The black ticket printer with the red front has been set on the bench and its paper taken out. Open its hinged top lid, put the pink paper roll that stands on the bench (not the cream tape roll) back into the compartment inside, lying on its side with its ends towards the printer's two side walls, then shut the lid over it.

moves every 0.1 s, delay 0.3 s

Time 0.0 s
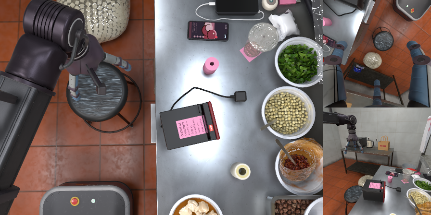C583 R457667295500600500400500501142t500418647i571541647m429541647e448606272

hold
R508500500503499498500t500506500i495497500m505497500
R521499501509498496500t500512500i490494500m510494500
R540497501517497491500t500511500i490495500m510495500
R559492502524496487500t500509499i491495499m509495499
R573486501527495484500t500506500i491495500m509495500
R582481500527494482500t500505500i491494500m509494500
R585479498523492480500t500506500i490494500m510494500
R587479496516491478500t500507500i490494500m510494500
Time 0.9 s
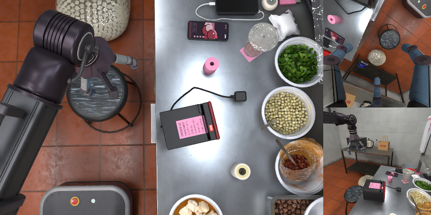C583 R467667296507599513400507498120t500432647i559534647m441534647e452606265

R584481484510492478500t500508500i490494500m510494500
R578484468505494480500t500508500i490494500m510494500
R569487451503496483500t500508500i490494500m510494500
R560489439501498486500t500508500i489494500m511494500
R549491439501500489500t500508500i489494500m511494500
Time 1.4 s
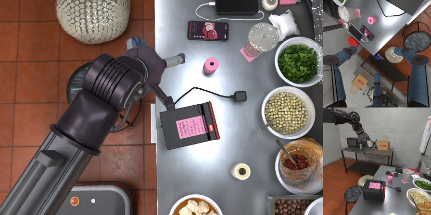C583 R499660295527587541406533493090t500442647i544525647m456525647e468606249

R538493447500501492500t500511500i489494500m511494500
R525495463t500512500i489494500m511494500
R513498479500501497500t500512500i491495500m509495500
Rt500512500
Rt500513500
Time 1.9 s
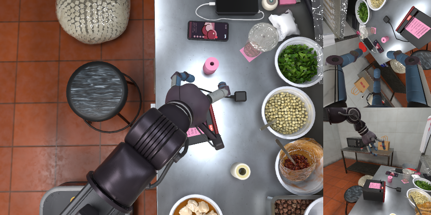C583 R522655275541580544413549491057t500456647i528516647m472516647e480606229

Rt500502499i497498499m503498499
Rt500507497i489493495m511493495
Rt500504500i499500500m501500500
R500501500t500503501
R500505500t500502501i505503502m495503502e500505500
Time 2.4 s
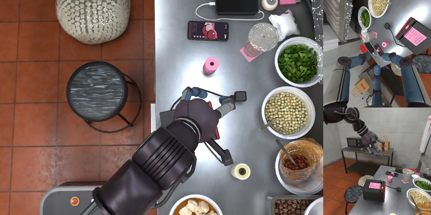C583 R525655269543579544415552492031t500474647i519511647m481511647e481606225

R500512500e501511500
R500519500e501519500
R500527500e501525501
R500533500e502529502
R500538500e503531503
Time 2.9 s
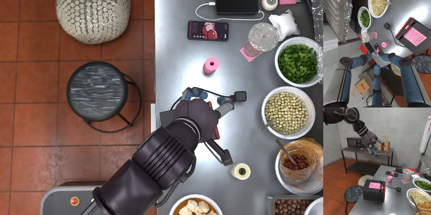C583 R525656269544579544415552492026t500478646i518511647m482511647e481607225

R500538500e503532503
R500537500e502532502
R500537500e501532501
R500536500e501532501
R500535500e501532501
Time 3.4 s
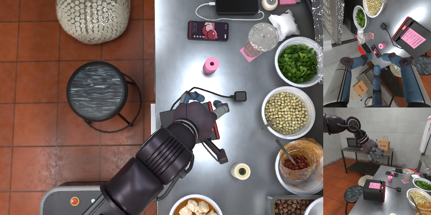C583 R525667269543580543414550492027t500479646i519511647m481511647e481618225

R500536500e501532501
R500535500e501532500
R500536500e501532501
R500536500e501532501
R500536500e501532501
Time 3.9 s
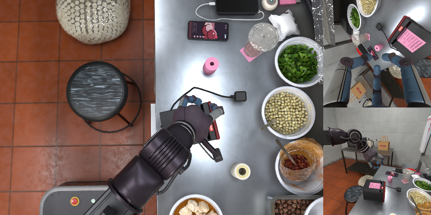C583 R525680269542580543414550491027t500479646i519511647m481511647e482630225

R500536500e501532501
R500536500e501532501
R500535500e500532500
R500531500e499532499
R500526500e498529498
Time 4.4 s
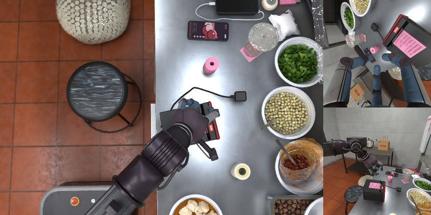C583 R525692269542580543414550491027t500479646i519511647m481511647e482643225

R500518500e498521498
R500510500
hold
hold
hold
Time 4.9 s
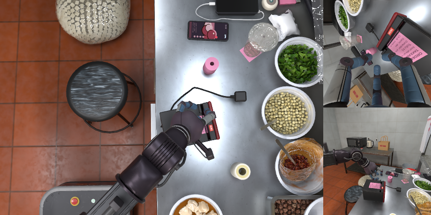C583 R525703269543579544415551492027t500479646i519511647m481511647e481655225

R502510507494500506500
R504519514488501512500
R506528518481501519500
R507530517477501524500
R506527512475501525500
R504521508475500525500
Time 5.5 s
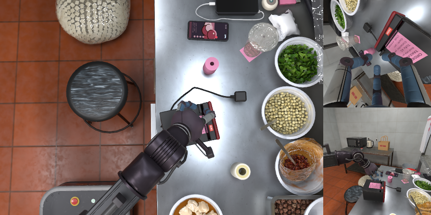C583 R526706270540582540413548490027t500479646i519511647m481511647e483656228

R503514505477500522500
R502508503480500519500
R502504502486500513500
R501501501
hold
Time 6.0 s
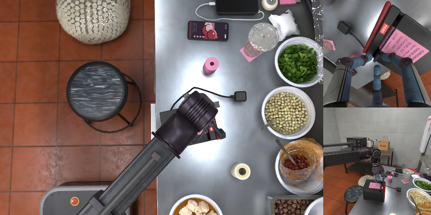C583 R527716274512599512403514482027t500479646i519511647m481511647e502656249

hold
hold
hold
Rt500504500i496498500m504498500
hold
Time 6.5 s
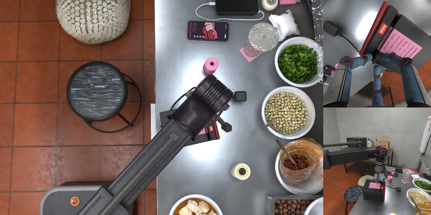C583 R527717274500600500402500481027t500479646i519511647m481511647e509656256

Rt500504500i496497500m504498500
Rt500504500i496497500m504497500
Rt500504500i496497500m504497500
Rt500504500i495498500m505497500
Rt500499500i495498500m505497500
Ri499500500m505497500
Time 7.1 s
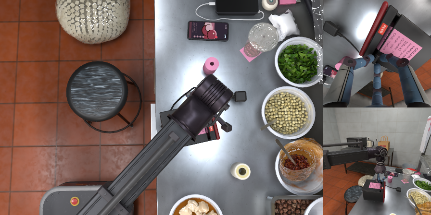C583 R527717275500600500402500481015t500484646i514507647m486508647e509656256

Rm506497499
Rm506496499
Rt500505498i493495497m507496496
Rt500510496i487492493m511492492
Rt500514494i483490489m515490488
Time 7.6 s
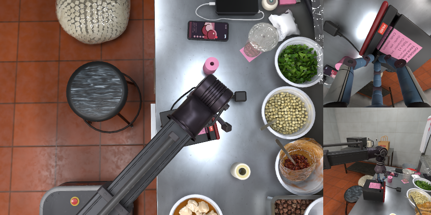C583 R527717275500600500402500481010t500483647i510507647m492505648e509656256

hold
hold
Rt500512494
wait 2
R500500498508500501500
R500498497516500501500
R498494495525499498500
R496488494530498494500
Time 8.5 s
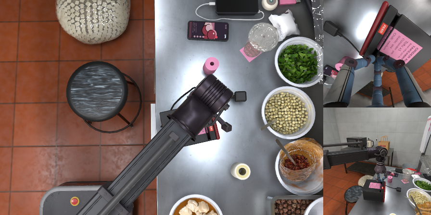C583 R527717275500600500402500481003t500486646i506505645m495505646e509656256

R493482494531497489500
R491476494531496484500m515490490
R487473494527496481500
R484472494523495479500
R481472493518496478500
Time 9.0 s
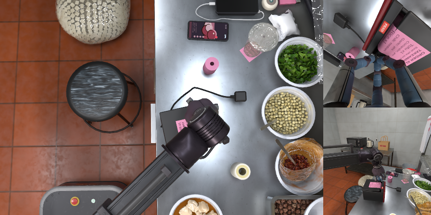C583 R526714274506594532403513480003t500486646i506504645m495504646e505656240

R479473494515496478500
R477474494511497478500t500513493
R475476494509498479500
R473479494506499480500
R471481494503501481500m514492490
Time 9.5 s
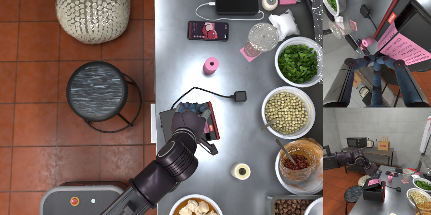C583 R521703273527578557412544483002t500485646i506504645m495503646e487656222

R470484494501503481500
R469486494499504482500
R471489495497505485500
R476491496496505488500
R483494497497504493500
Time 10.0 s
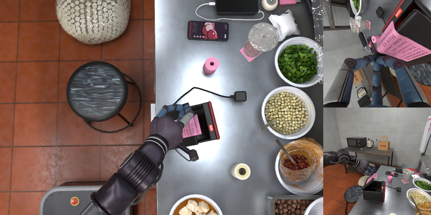C583 R512695271546565561426566486002t500485646i506503645m495502645e468656215

R491497499498503496500
hold
Rt500513494
hold
hold
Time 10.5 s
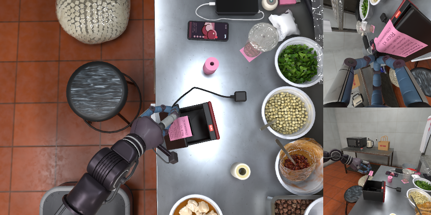C583 R504692269558560556435575487002t500485646i506504645m496503645e454656215

Rt500496499i503501500m496502500
Rt500494500i504502500
Rt500488503
Rt500488503i504502500m497502500
Rt500488503i504502500m497502500
Rt500488502i504502500m497502500
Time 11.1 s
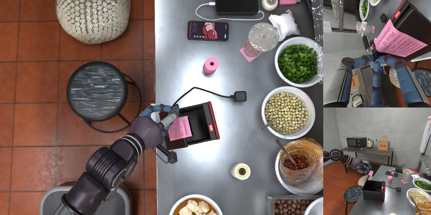C583 R504692270558560555435575487009t500481646i509506645m493504645e453656216

Rt500488502i505503501m496503500
Rt500488501i506503501m496503500
Rt500487501i506503502m495503501
Rt500487500i504502501m494503501
Rt500487500m494503502
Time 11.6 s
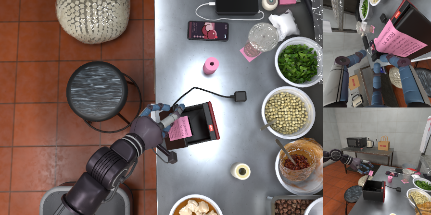C583 R504692269558560555435575487031t500461650i515509646m488507645e453656216

Rt500487499i503502500m496502501
Rt500487498i503502500
Rt500488498i503502501
R498500500500499499500t500490497
R486496500499497495500i501500501
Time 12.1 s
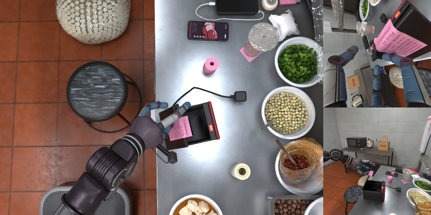C583 R504692269558560555435575487054t500440650i520512646m481511647e453656216

R474491502498494490500i499499500
R473484510495493482500i498498499
R481479521492495476500
R494472538493501473500t500499500
R503467553496508473500i499500500
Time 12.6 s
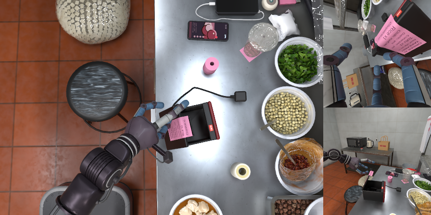C583 R500691270559557556440578484063t500428647i522512647m481511647e450656215

R507462564505514478500
R510460569513519483500
R511460570523522489500
R513462568530523494500
R514466563537522498500
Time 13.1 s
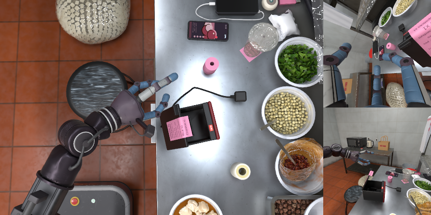C583 R499680286578539549465592481063t500427647i520511647m481511647e441656230

R515472557540521502500
R517480547542519506500
R518490537542518510500
R520503527541517515500
R522515520539516520500
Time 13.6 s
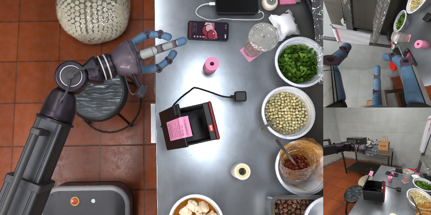C583 R505666310592518535472591529063t500427647i520511647m481511647e440656262

R524527515536517524500
R526535512533518526500
R526541510531520528500
R527545509528522529500
R528547507526524530500
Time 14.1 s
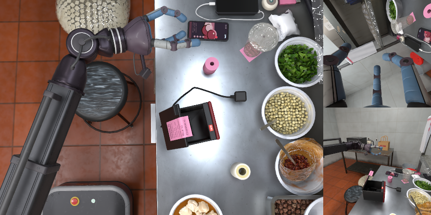C583 R513669319595523523468556576063t500427647i520511647m481511647e445656280

R528547506524525529500
R526543505520525527500
R522536503516523523500
R515525503510516516500
R508514501
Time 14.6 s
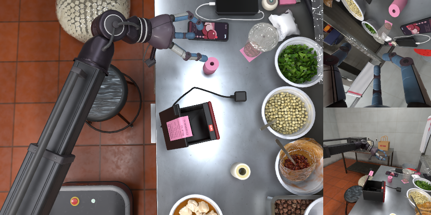C583 R524687322586551509482513597063t500427647i520511647m481511647e459656292

hold
hold
hold
hold
R500501500
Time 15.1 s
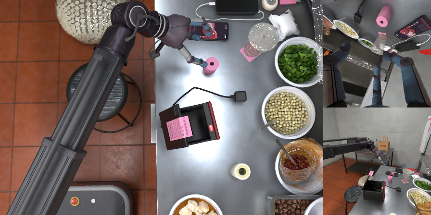C583 R528695322577564502498500600063t500427647i520511647m481511647e470656298

R500505500e500506500
R500512500e500513500
R500521500e500520500
R500529500e501527501
R500535500e502530501
R500538500e503532501
R500538500e502532501
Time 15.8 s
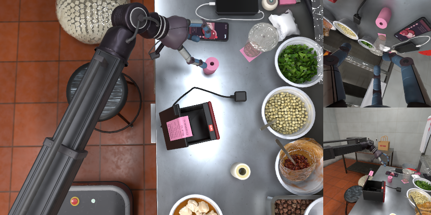C583 R528698322576564502498500600063t500427647i520511647m481511647e470658298

R500536500e501532501
R500536500e501532501
R500535500e500532501
R500535500e501532501
R500536501e501532501
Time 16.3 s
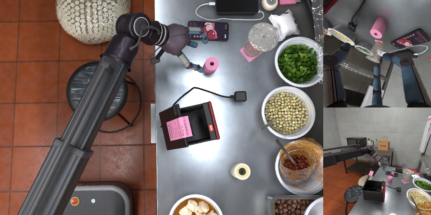C583 R528711322575566502498500600063t500427647i520511647m481511647e471670298

R500535501e500532501
R500534500e500532501
R500534500e500532500
R500534500e500532500
R500531500e499532500
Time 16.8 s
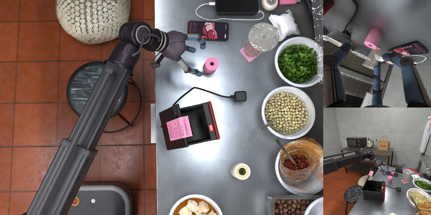C583 R528723322575566502498500600063t500427647i520511647m481511647e471683299

R500526500e498529500
R500518500e498521500
hold
hold
hold
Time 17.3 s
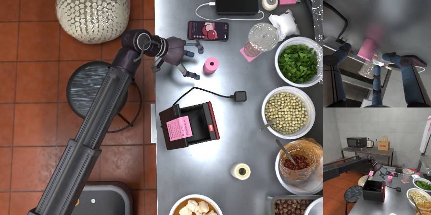C583 R528735322576565502498500600063t500427647i520511647m481511647e471695298

hold
R510504501500500502500
R521507501500500505500
R530509501500500506500
R532509501500500506500
R528506499
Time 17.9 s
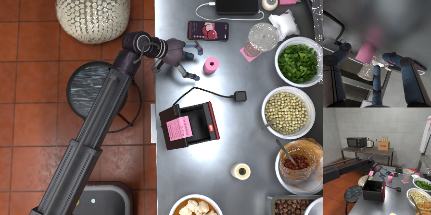C583 R529738322576565502498500600063t500427647i520511647m481511647e471698299

R523504497500500503500
R516502497
hold
hold
hold
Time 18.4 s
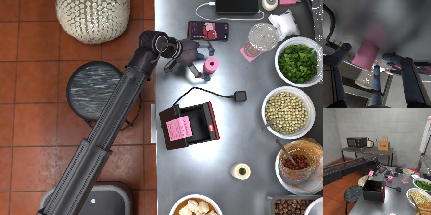C583 R539741322572569502498500600063t500427647i520511647m481511647e483698299

hold
Rt500520502i493496501m507496501
Rt500523502
Rt500520500i493496501m507496501
Rt500514498i491495499m508495499
Rt500514496i490494498m509495498
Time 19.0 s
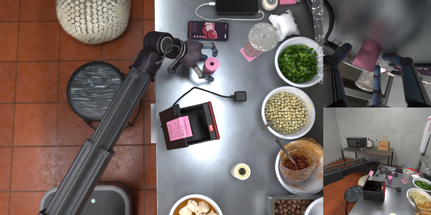C583 R541741321571570502498500600057t500432648i519511647m482510647e485698299

Rt500516496i490492497m511493496
Rt500519495i490490495m511491495
Rt500524494i491490495m510491495
Rt500527493
R500500500i493489495m509490495
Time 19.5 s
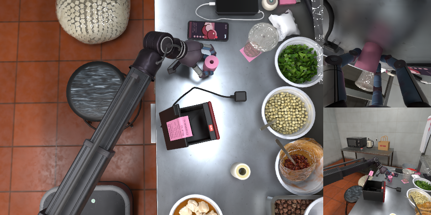C583 R541741321571570502498500600035t500451647i511509650m488509649e485698299

hold
hold
R499489500504503493500
R498479501509507486500
R495473502523515484500
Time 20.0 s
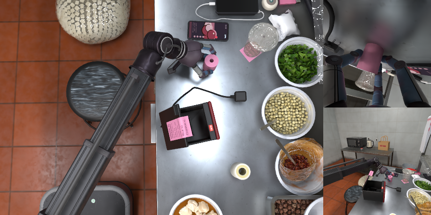C583 R541741321571570502498500600035t500456646i511512650m488512650e485698299

R493475503536522487500
R491482504547526493500
R489489505552527499500
R487494505555527503500
R485496505556526506500
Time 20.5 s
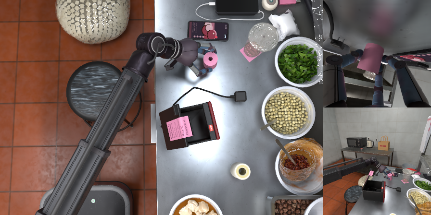C583 R540734322580559504509482598036t500456645i511513650m489513650e479698298

R484497505557525509500
R483497505557524511500
R483498504556523513500
R483498504556523515500
R483499504555523517500
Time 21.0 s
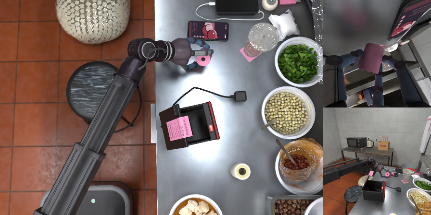C583 R536731324583554515539426554036t500456645i511513650m489513650e473698293

R483499504554523520500
R483502504552525523500
R483505504550526525500
R484510505548528529500
R485514505544529531500
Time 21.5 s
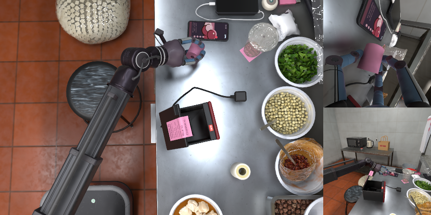C583 R529731326580553529559422479036t500456645i511513650m489513650e469698286

R488519504536527531500
R491521503527523530500
R495522502515516525500
R498521501505509519500
R499515501500504512500
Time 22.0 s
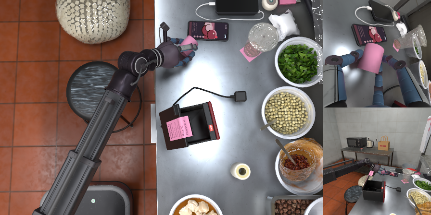C583 R523734328572559537559477423036t500456645i511513650m489513650e467698284

R500509500
hold
hold
hold
Rt500488501i509496499m492496499
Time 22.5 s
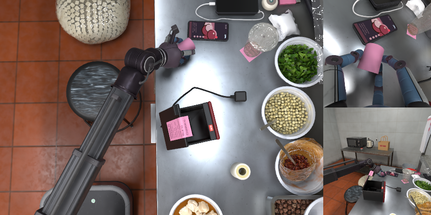C583 R521742329561571535550500413036t500456645i511513650m489513650e472698285

Rt500478499i514493499m486493499
Rt500475498i514492499m486492499
Rt500479496i509499498m490499498
Rt500492500i497502497m497505498
Rt500500502i493504498m501510498
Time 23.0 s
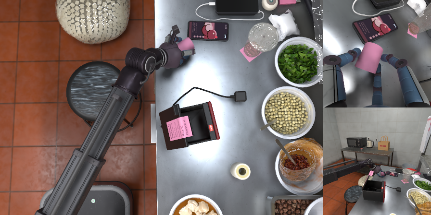C583 R522742329561572535550500413046t500445646i518508649m483508649e472698285

Rt500504503i493503499m507512497
Rm508506499
Rm503498501
Rm500494501
Rt500499500m499494501
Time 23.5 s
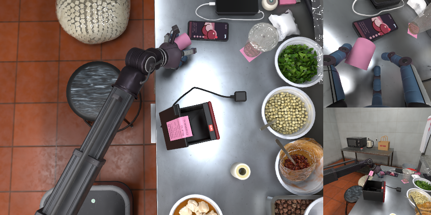C583 R522742329560572535550500413060t500429646i519509647m481514646e472698285

hold
hold
R500498500
R500493500e500493501
R500484500e499484500
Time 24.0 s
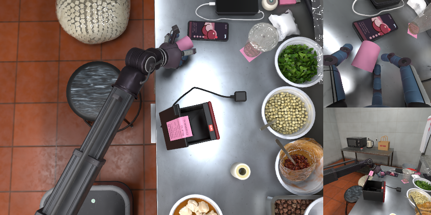C583 R522742329561572535550500413056t500430646i517509646m483510647e472698285

R500473500e498477500
R500465500e497471499
R500462500e497469499
R500463500e498468499
R500465500e499468500
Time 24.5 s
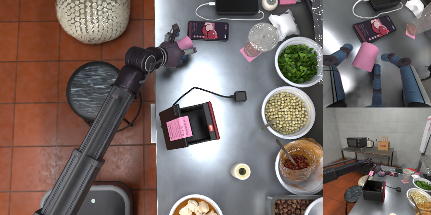C583 R522739329561572535549500413056t500430646i517509646m483510647e472695285

R500470500e502468502
R500479500e502477502
hold
hold
hold
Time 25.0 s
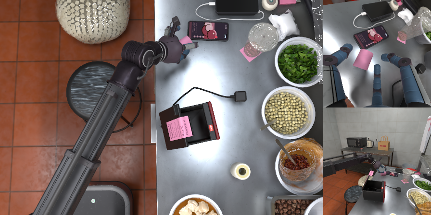C583 R522726329561571535550500413056t500430646i517509646m483510647e472682285

hold
R501513499495499508500
R502525498489498517500
R505538498483497527500
R506542500479497534500
R505537503478498537500
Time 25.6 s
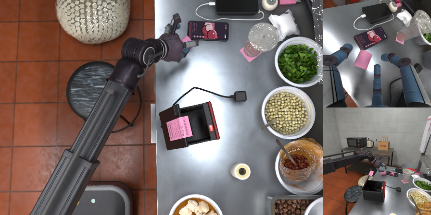C583 R521723329560572534550500413056t500430646i517509646m483510647e473679286

R504528505478499536500
R503518507481500532500
R503509507484500527500
R502504505489500518500
R501501503
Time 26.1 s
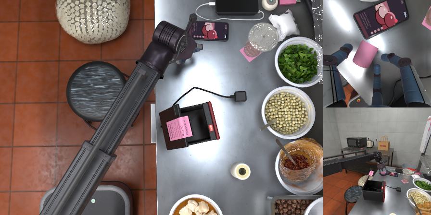C583 R522738328524596515552500415056t500430646i517509646m484510647e494679298

R500500501497500504500
hold
hold
hold
Rt500512501i493496501m507496501
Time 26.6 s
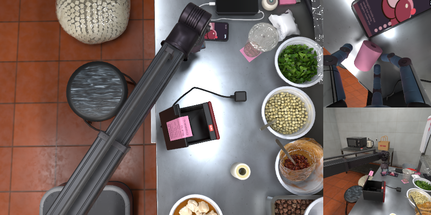C583 R522740330500600500552500415056t500430646i517509646m484510647e508679309

Rt500525501
Rt500524500i492496500m508495499
Ri494497499
Rt500517497i492494497m507494497
Rt500523495i490491495m510490495
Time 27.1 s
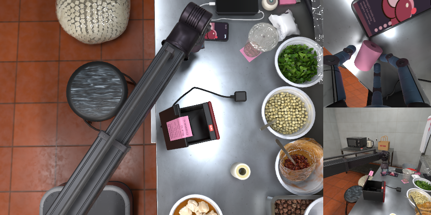C583 R522740330500600500552500415041t500443648i513507648m488507648e508679309

Rt500527494i490488494m509489495
Rt500528494i490484493m510485494
Rt500528493i490481490m510482491
Rt500528493i491480491m509480491
hold
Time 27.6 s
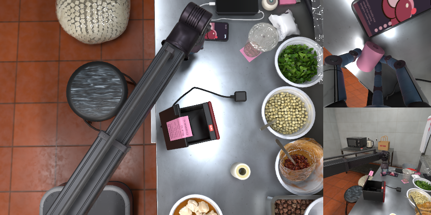C583 R522740330500600500552500415034t500452646i510510649m490510649e508679309

hold
R500498500
R500491500e500491500
R500483500e500483500
R500478500e500478500
R500479500e500479500
R500486500
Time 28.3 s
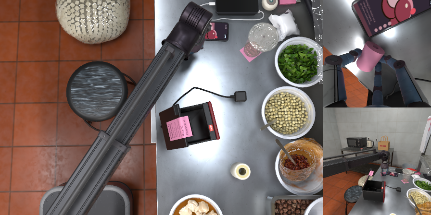C583 R522739330500600500552500415033t500452646i509509649m490509649e508678309

hold
hold
hold
R500500499502500500500
R500499497509501502500
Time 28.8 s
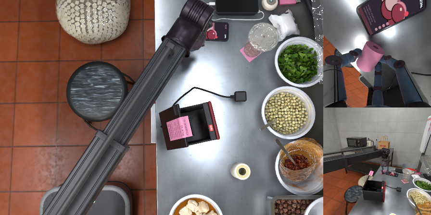C583 R522733330500600500552500415033t500452646i509509649m490509649e508672309

R501496493519503503500
R502491487529504506500
R504482481536504508500
R507473474540502511500
R512464467541499513500
R521458460539491512500
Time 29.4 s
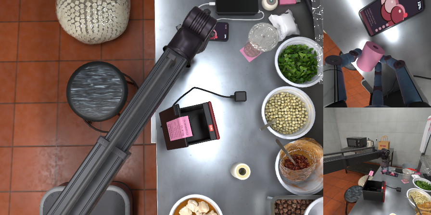C583 R522733329498599514550514415033t500452646i509509649m490509649e509672299

R529455455537482509500
R534456451534474503500
R534459448531470498500
R527466442527466494500
R518474437522464491500
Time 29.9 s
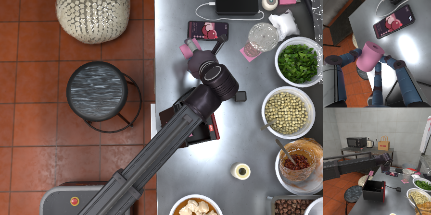C583 R527720318482578560548560436033t500452646i509509649m490509649e520672263

R510486431516462490500
R504496429510461490500
R501504431503462492500
R500509436498465495500
R499510448494471497500
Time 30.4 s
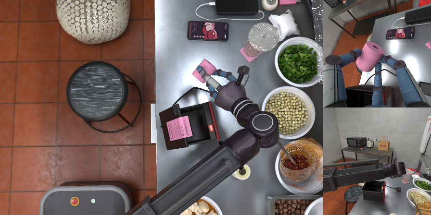C583 R536707296457557570570570485033t500452646i509509649m490509649e541671238

R499508461493478499500
R499506477
hold
R500501496
R500500499499499500500
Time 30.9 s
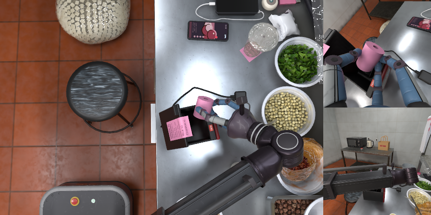C583 R535709272436561547574564518033t500452646i509509649m490509649e553672230

hold
R500500500
R499500498500499500500
R495500486503497498500
R491500474506495496500
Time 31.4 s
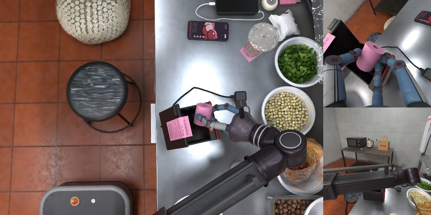C583 R535710269433562541573565520033t500452646i509509649m490509649e554672231

R485504471507493493500
R481510476503493490500
R477519487491496491500
R475525497480499492500
R474528506473498490500
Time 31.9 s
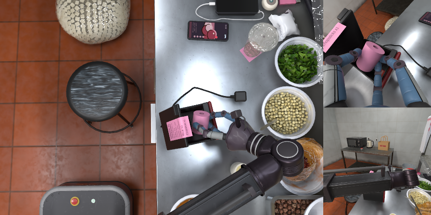C583 R532710262434563541575560527033t500452646i509509649m490509649e551672226

R474529512472493487500
R480528512474488483500
R486526509478485480500
R492523504482487479500
R494518499486491480500
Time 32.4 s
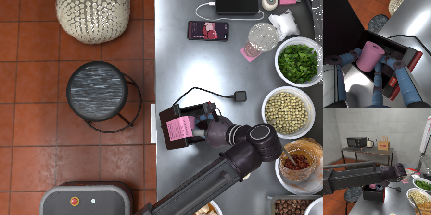C583 R523720262442579519581556517033t500452646i509509649m490509649e539672233

R496512497491495486500
hold
hold
R500501500500499499500
hold
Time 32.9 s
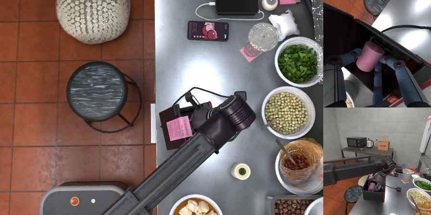C583 R520728262462592494590539518033t500452646i509509649m490509649e525672249

hold
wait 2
R500503500e500503500
R500508500e500509500
R500512500e500512500
R500511500e500511500
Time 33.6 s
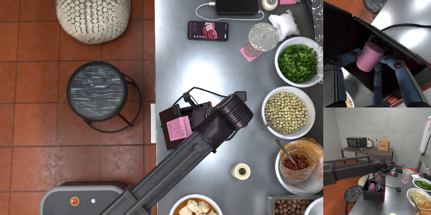C583 R520729262463593493591537519033t500452646i509509649m490509649e524672250

hold
hold
hold
hold
R498503500501500495500
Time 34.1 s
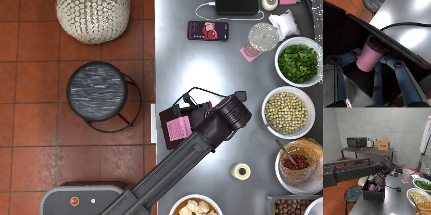C583 R520732262463593493591537519033t500452646i509509649m490509649e524675250

R497506499502500490500
R496508499503500486500
R497508499503500486500
R499506500502500489500
hold
R500501500
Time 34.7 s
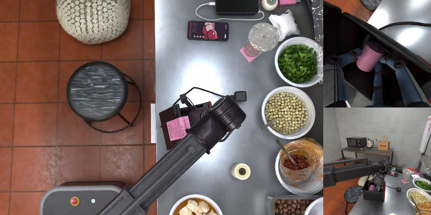C583 R519734262470595494593530519033t500452646i509509649m490509649e519675249

Rt500508500i497492496
Rt500513500i496489494
Rt500519499i496487493
R499500500t500507501i498491496m498502501
Rt500503500i500494497m496504501
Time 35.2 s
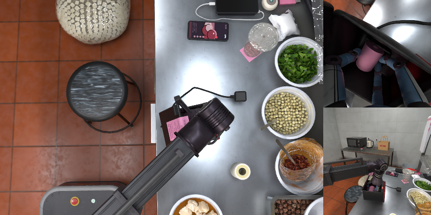C583 R519735262480598496596521520032t500451647i509508648m490507649e513675247

Rt500499499i500495499m494504501
Rt500495498i501497500m493504501
Rt500492497i502498502m492504502
Rt500493498i503499502m492504503
Rt500499500i503500503m493504504
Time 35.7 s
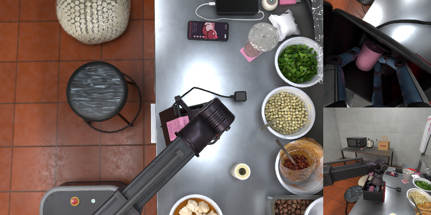C583 R520735262480598496596521520035t500447648i510506646m490507648e514675247

Rt500503501i504500502m496502503
Rt500503502i505500502m498501503
Rt500502501i505500501m499500502
Ri505500500m500500501
hold
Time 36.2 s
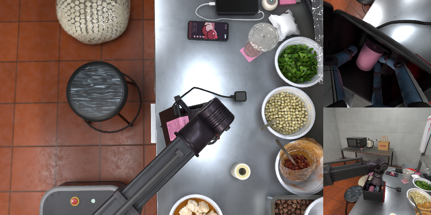C583 R519735262480598496596521520041t500442646i510508649m488508649e513675247

Ri504501499
Rm499500499
Ri502502500
R500500501500500501500i500502501m498501498
R501498501499500506500i498501502
R503495501498500511500i495499501m499500499
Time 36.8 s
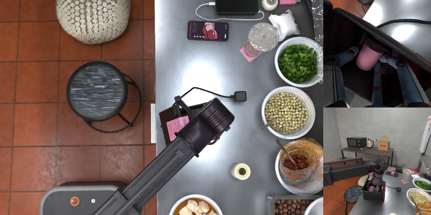C583 R520735261480598496596521520040t500444647i512508647m489507649e513675247

R505493501497500514500i494498501m500498501
R506491501497500514500i495498500m502496501
R505492501498500510500i499498500m502498502
Ri504500499m500500499
Ri507501500
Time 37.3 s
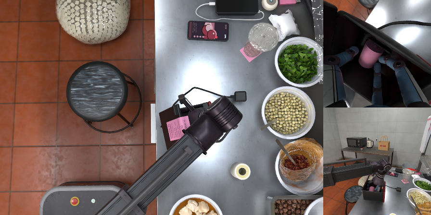C583 R520734262470595494593531519038t500444647i507508649m488507648e518675249

Ri506501499m498502498
hold
hold
hold
R500496500m499500500e500496500
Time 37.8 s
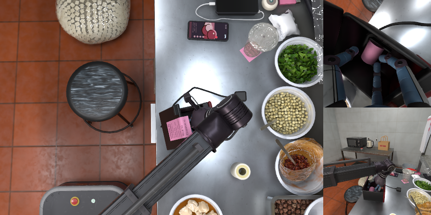C583 R521732262464593493591537519040t500444647i512507647m488507647e524675250

R500491500e500491500
R500488500e500488500
R500489500e500489500
hold
hold
hold
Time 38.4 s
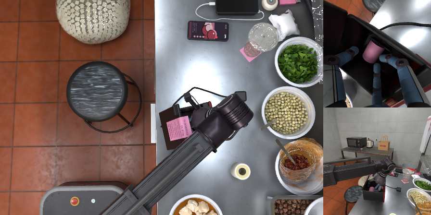C583 R521730262464593493591537519042t500444647i513508647m487508647e524673250

hold
R501495500502501506500
R503490500505502513500
R506483497511508519500
R509479494518513521500
R512477489527514517500
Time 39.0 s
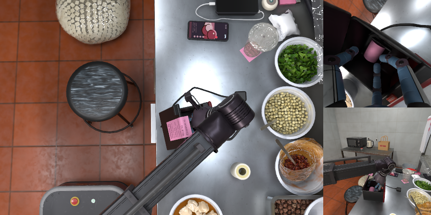C583 R521728262462592494590539519042t500444647i513508647m487508647e524672250

R515476486535512510500
R517476487540507503500
R519474490540503497500
R529475495535500495500
R540477500529499496500
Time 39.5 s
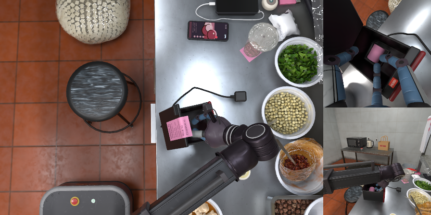C583 R524720260444579526583552521042t500444647i513508647m487508647e537672234

R545482504520499498500
R543487506512499500500
R530493505
R517496503
hold
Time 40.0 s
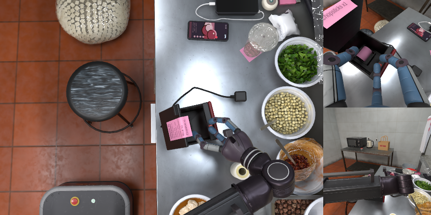C583 R537712259448564556585535539042t500444647i513508647m487508647e545672214

hold
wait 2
R500497500
R499491500e500491500
R499481500e500482500
R499474500e500475500
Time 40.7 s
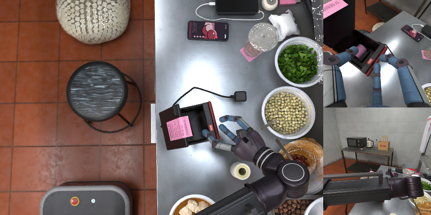C583 R543710260447562558585534540042t500444647i513508647m487508647e553672214

R500471500e500472500
R500475500e501476500
hold
hold
hold
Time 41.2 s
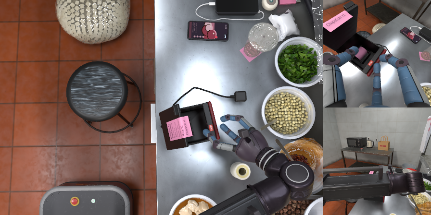C583 R542704260447562558585534540042t500444647i513508647m487508647e552665214

hold
R497504483505504490500
R494506465510509479500
R488505444516516466500
R484497433520521458500
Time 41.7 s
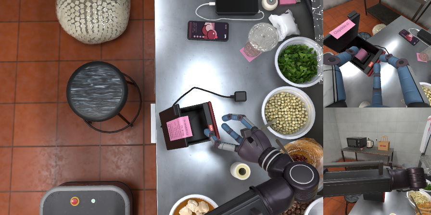C583 R543700260447562558585534540042t500444647i513508647m487508647e552661214

R479484432522525454500
R476470436523528454500
R471457446523530460500
R467450457523530467500
R466456472519524477500
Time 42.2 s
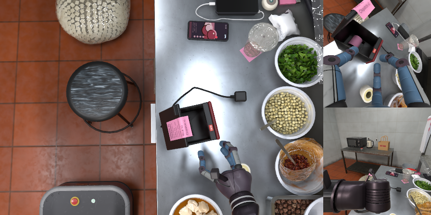C583 R539699240492561579596485522042t500444647i513508647m486508647e525661187

R467468485514517486500
R471484505507510493500
R475496522501505498500
R481506536497502501500
R488511541495500502500
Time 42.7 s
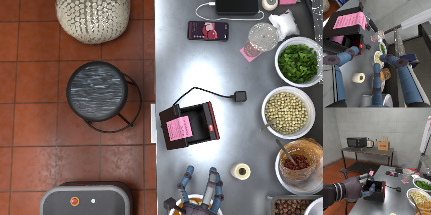C583 R528683227538535585585450483042t500444647i513508647m486508647e483661167

R499514537493500503500
R509516531492501502500
R519515522489504497500
R526514516487506492500
R528515512484507490500
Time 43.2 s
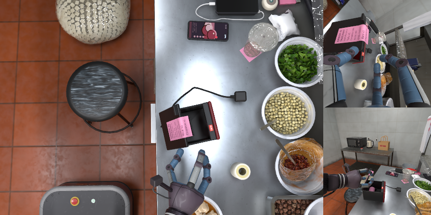C583 R523686240540539583585450483042t500444647i513508647m486508647e475661176

R527518511482508490500
R525521511480507493500
R523524512479507496500
R520527512478506499500
R517528512478505501500
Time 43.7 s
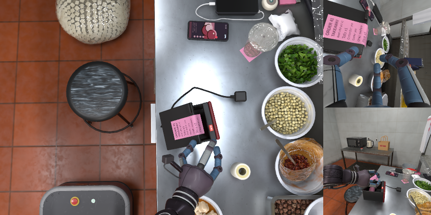C583 R532692245550550571579440487042t500444647i513508647m486508647e480661188

R514527510479504503500
R512526509481503505500
R509524507483502507500
R507521506485502507500
R505515504
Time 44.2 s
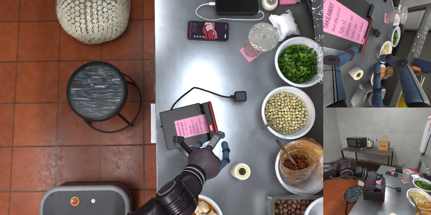C583 R539702249554567551578437499042t500444647i513508647m486508647e485661202

R502508503494501503500
R501503501
hold
hold
hold
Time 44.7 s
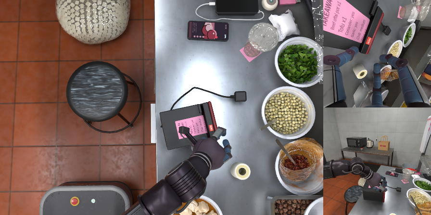C583 R542709251550577538582443507042t500444647i513508647m486508647e491662212

R499491500505500495500t500516500i522513500m478513500
R498481499509500489500t500510500i527516500m473516500
R493470495513500484500t500500499i528516499m473516499
R487464489514500481500t500488500i521512499m479512499
R477465481513500482500t500486500i516509499m484509499
R468470475511499485500
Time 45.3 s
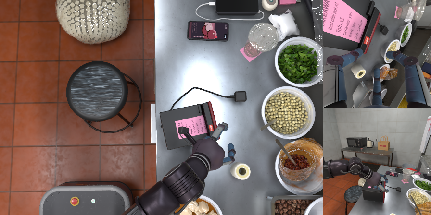C583 R542706251554573542579439504066t500454647i533519648m466519647e489661211

R465478472508499490500
R467486474505500494500
R477493482503500497500
hold
hold
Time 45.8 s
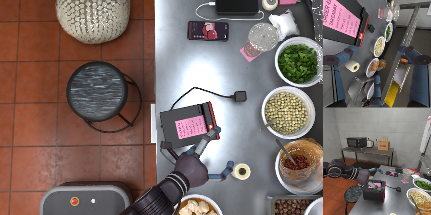C583 R532694243567554551565424494105t500439647i552530647m447530646e473661198

hold
hold
hold
hold
hold
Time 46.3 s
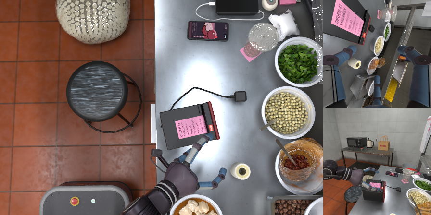C583 R528693240568552552564423493106t500439647i553530647m447530646e466661193

hold
hold
hold
hold
hold
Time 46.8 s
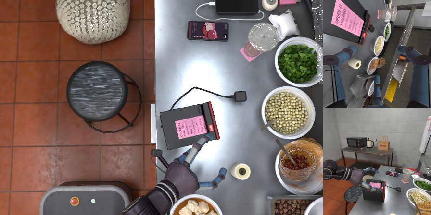C583 R528693240568552552564423493106t500439647i553530647m447530646e466661193

done
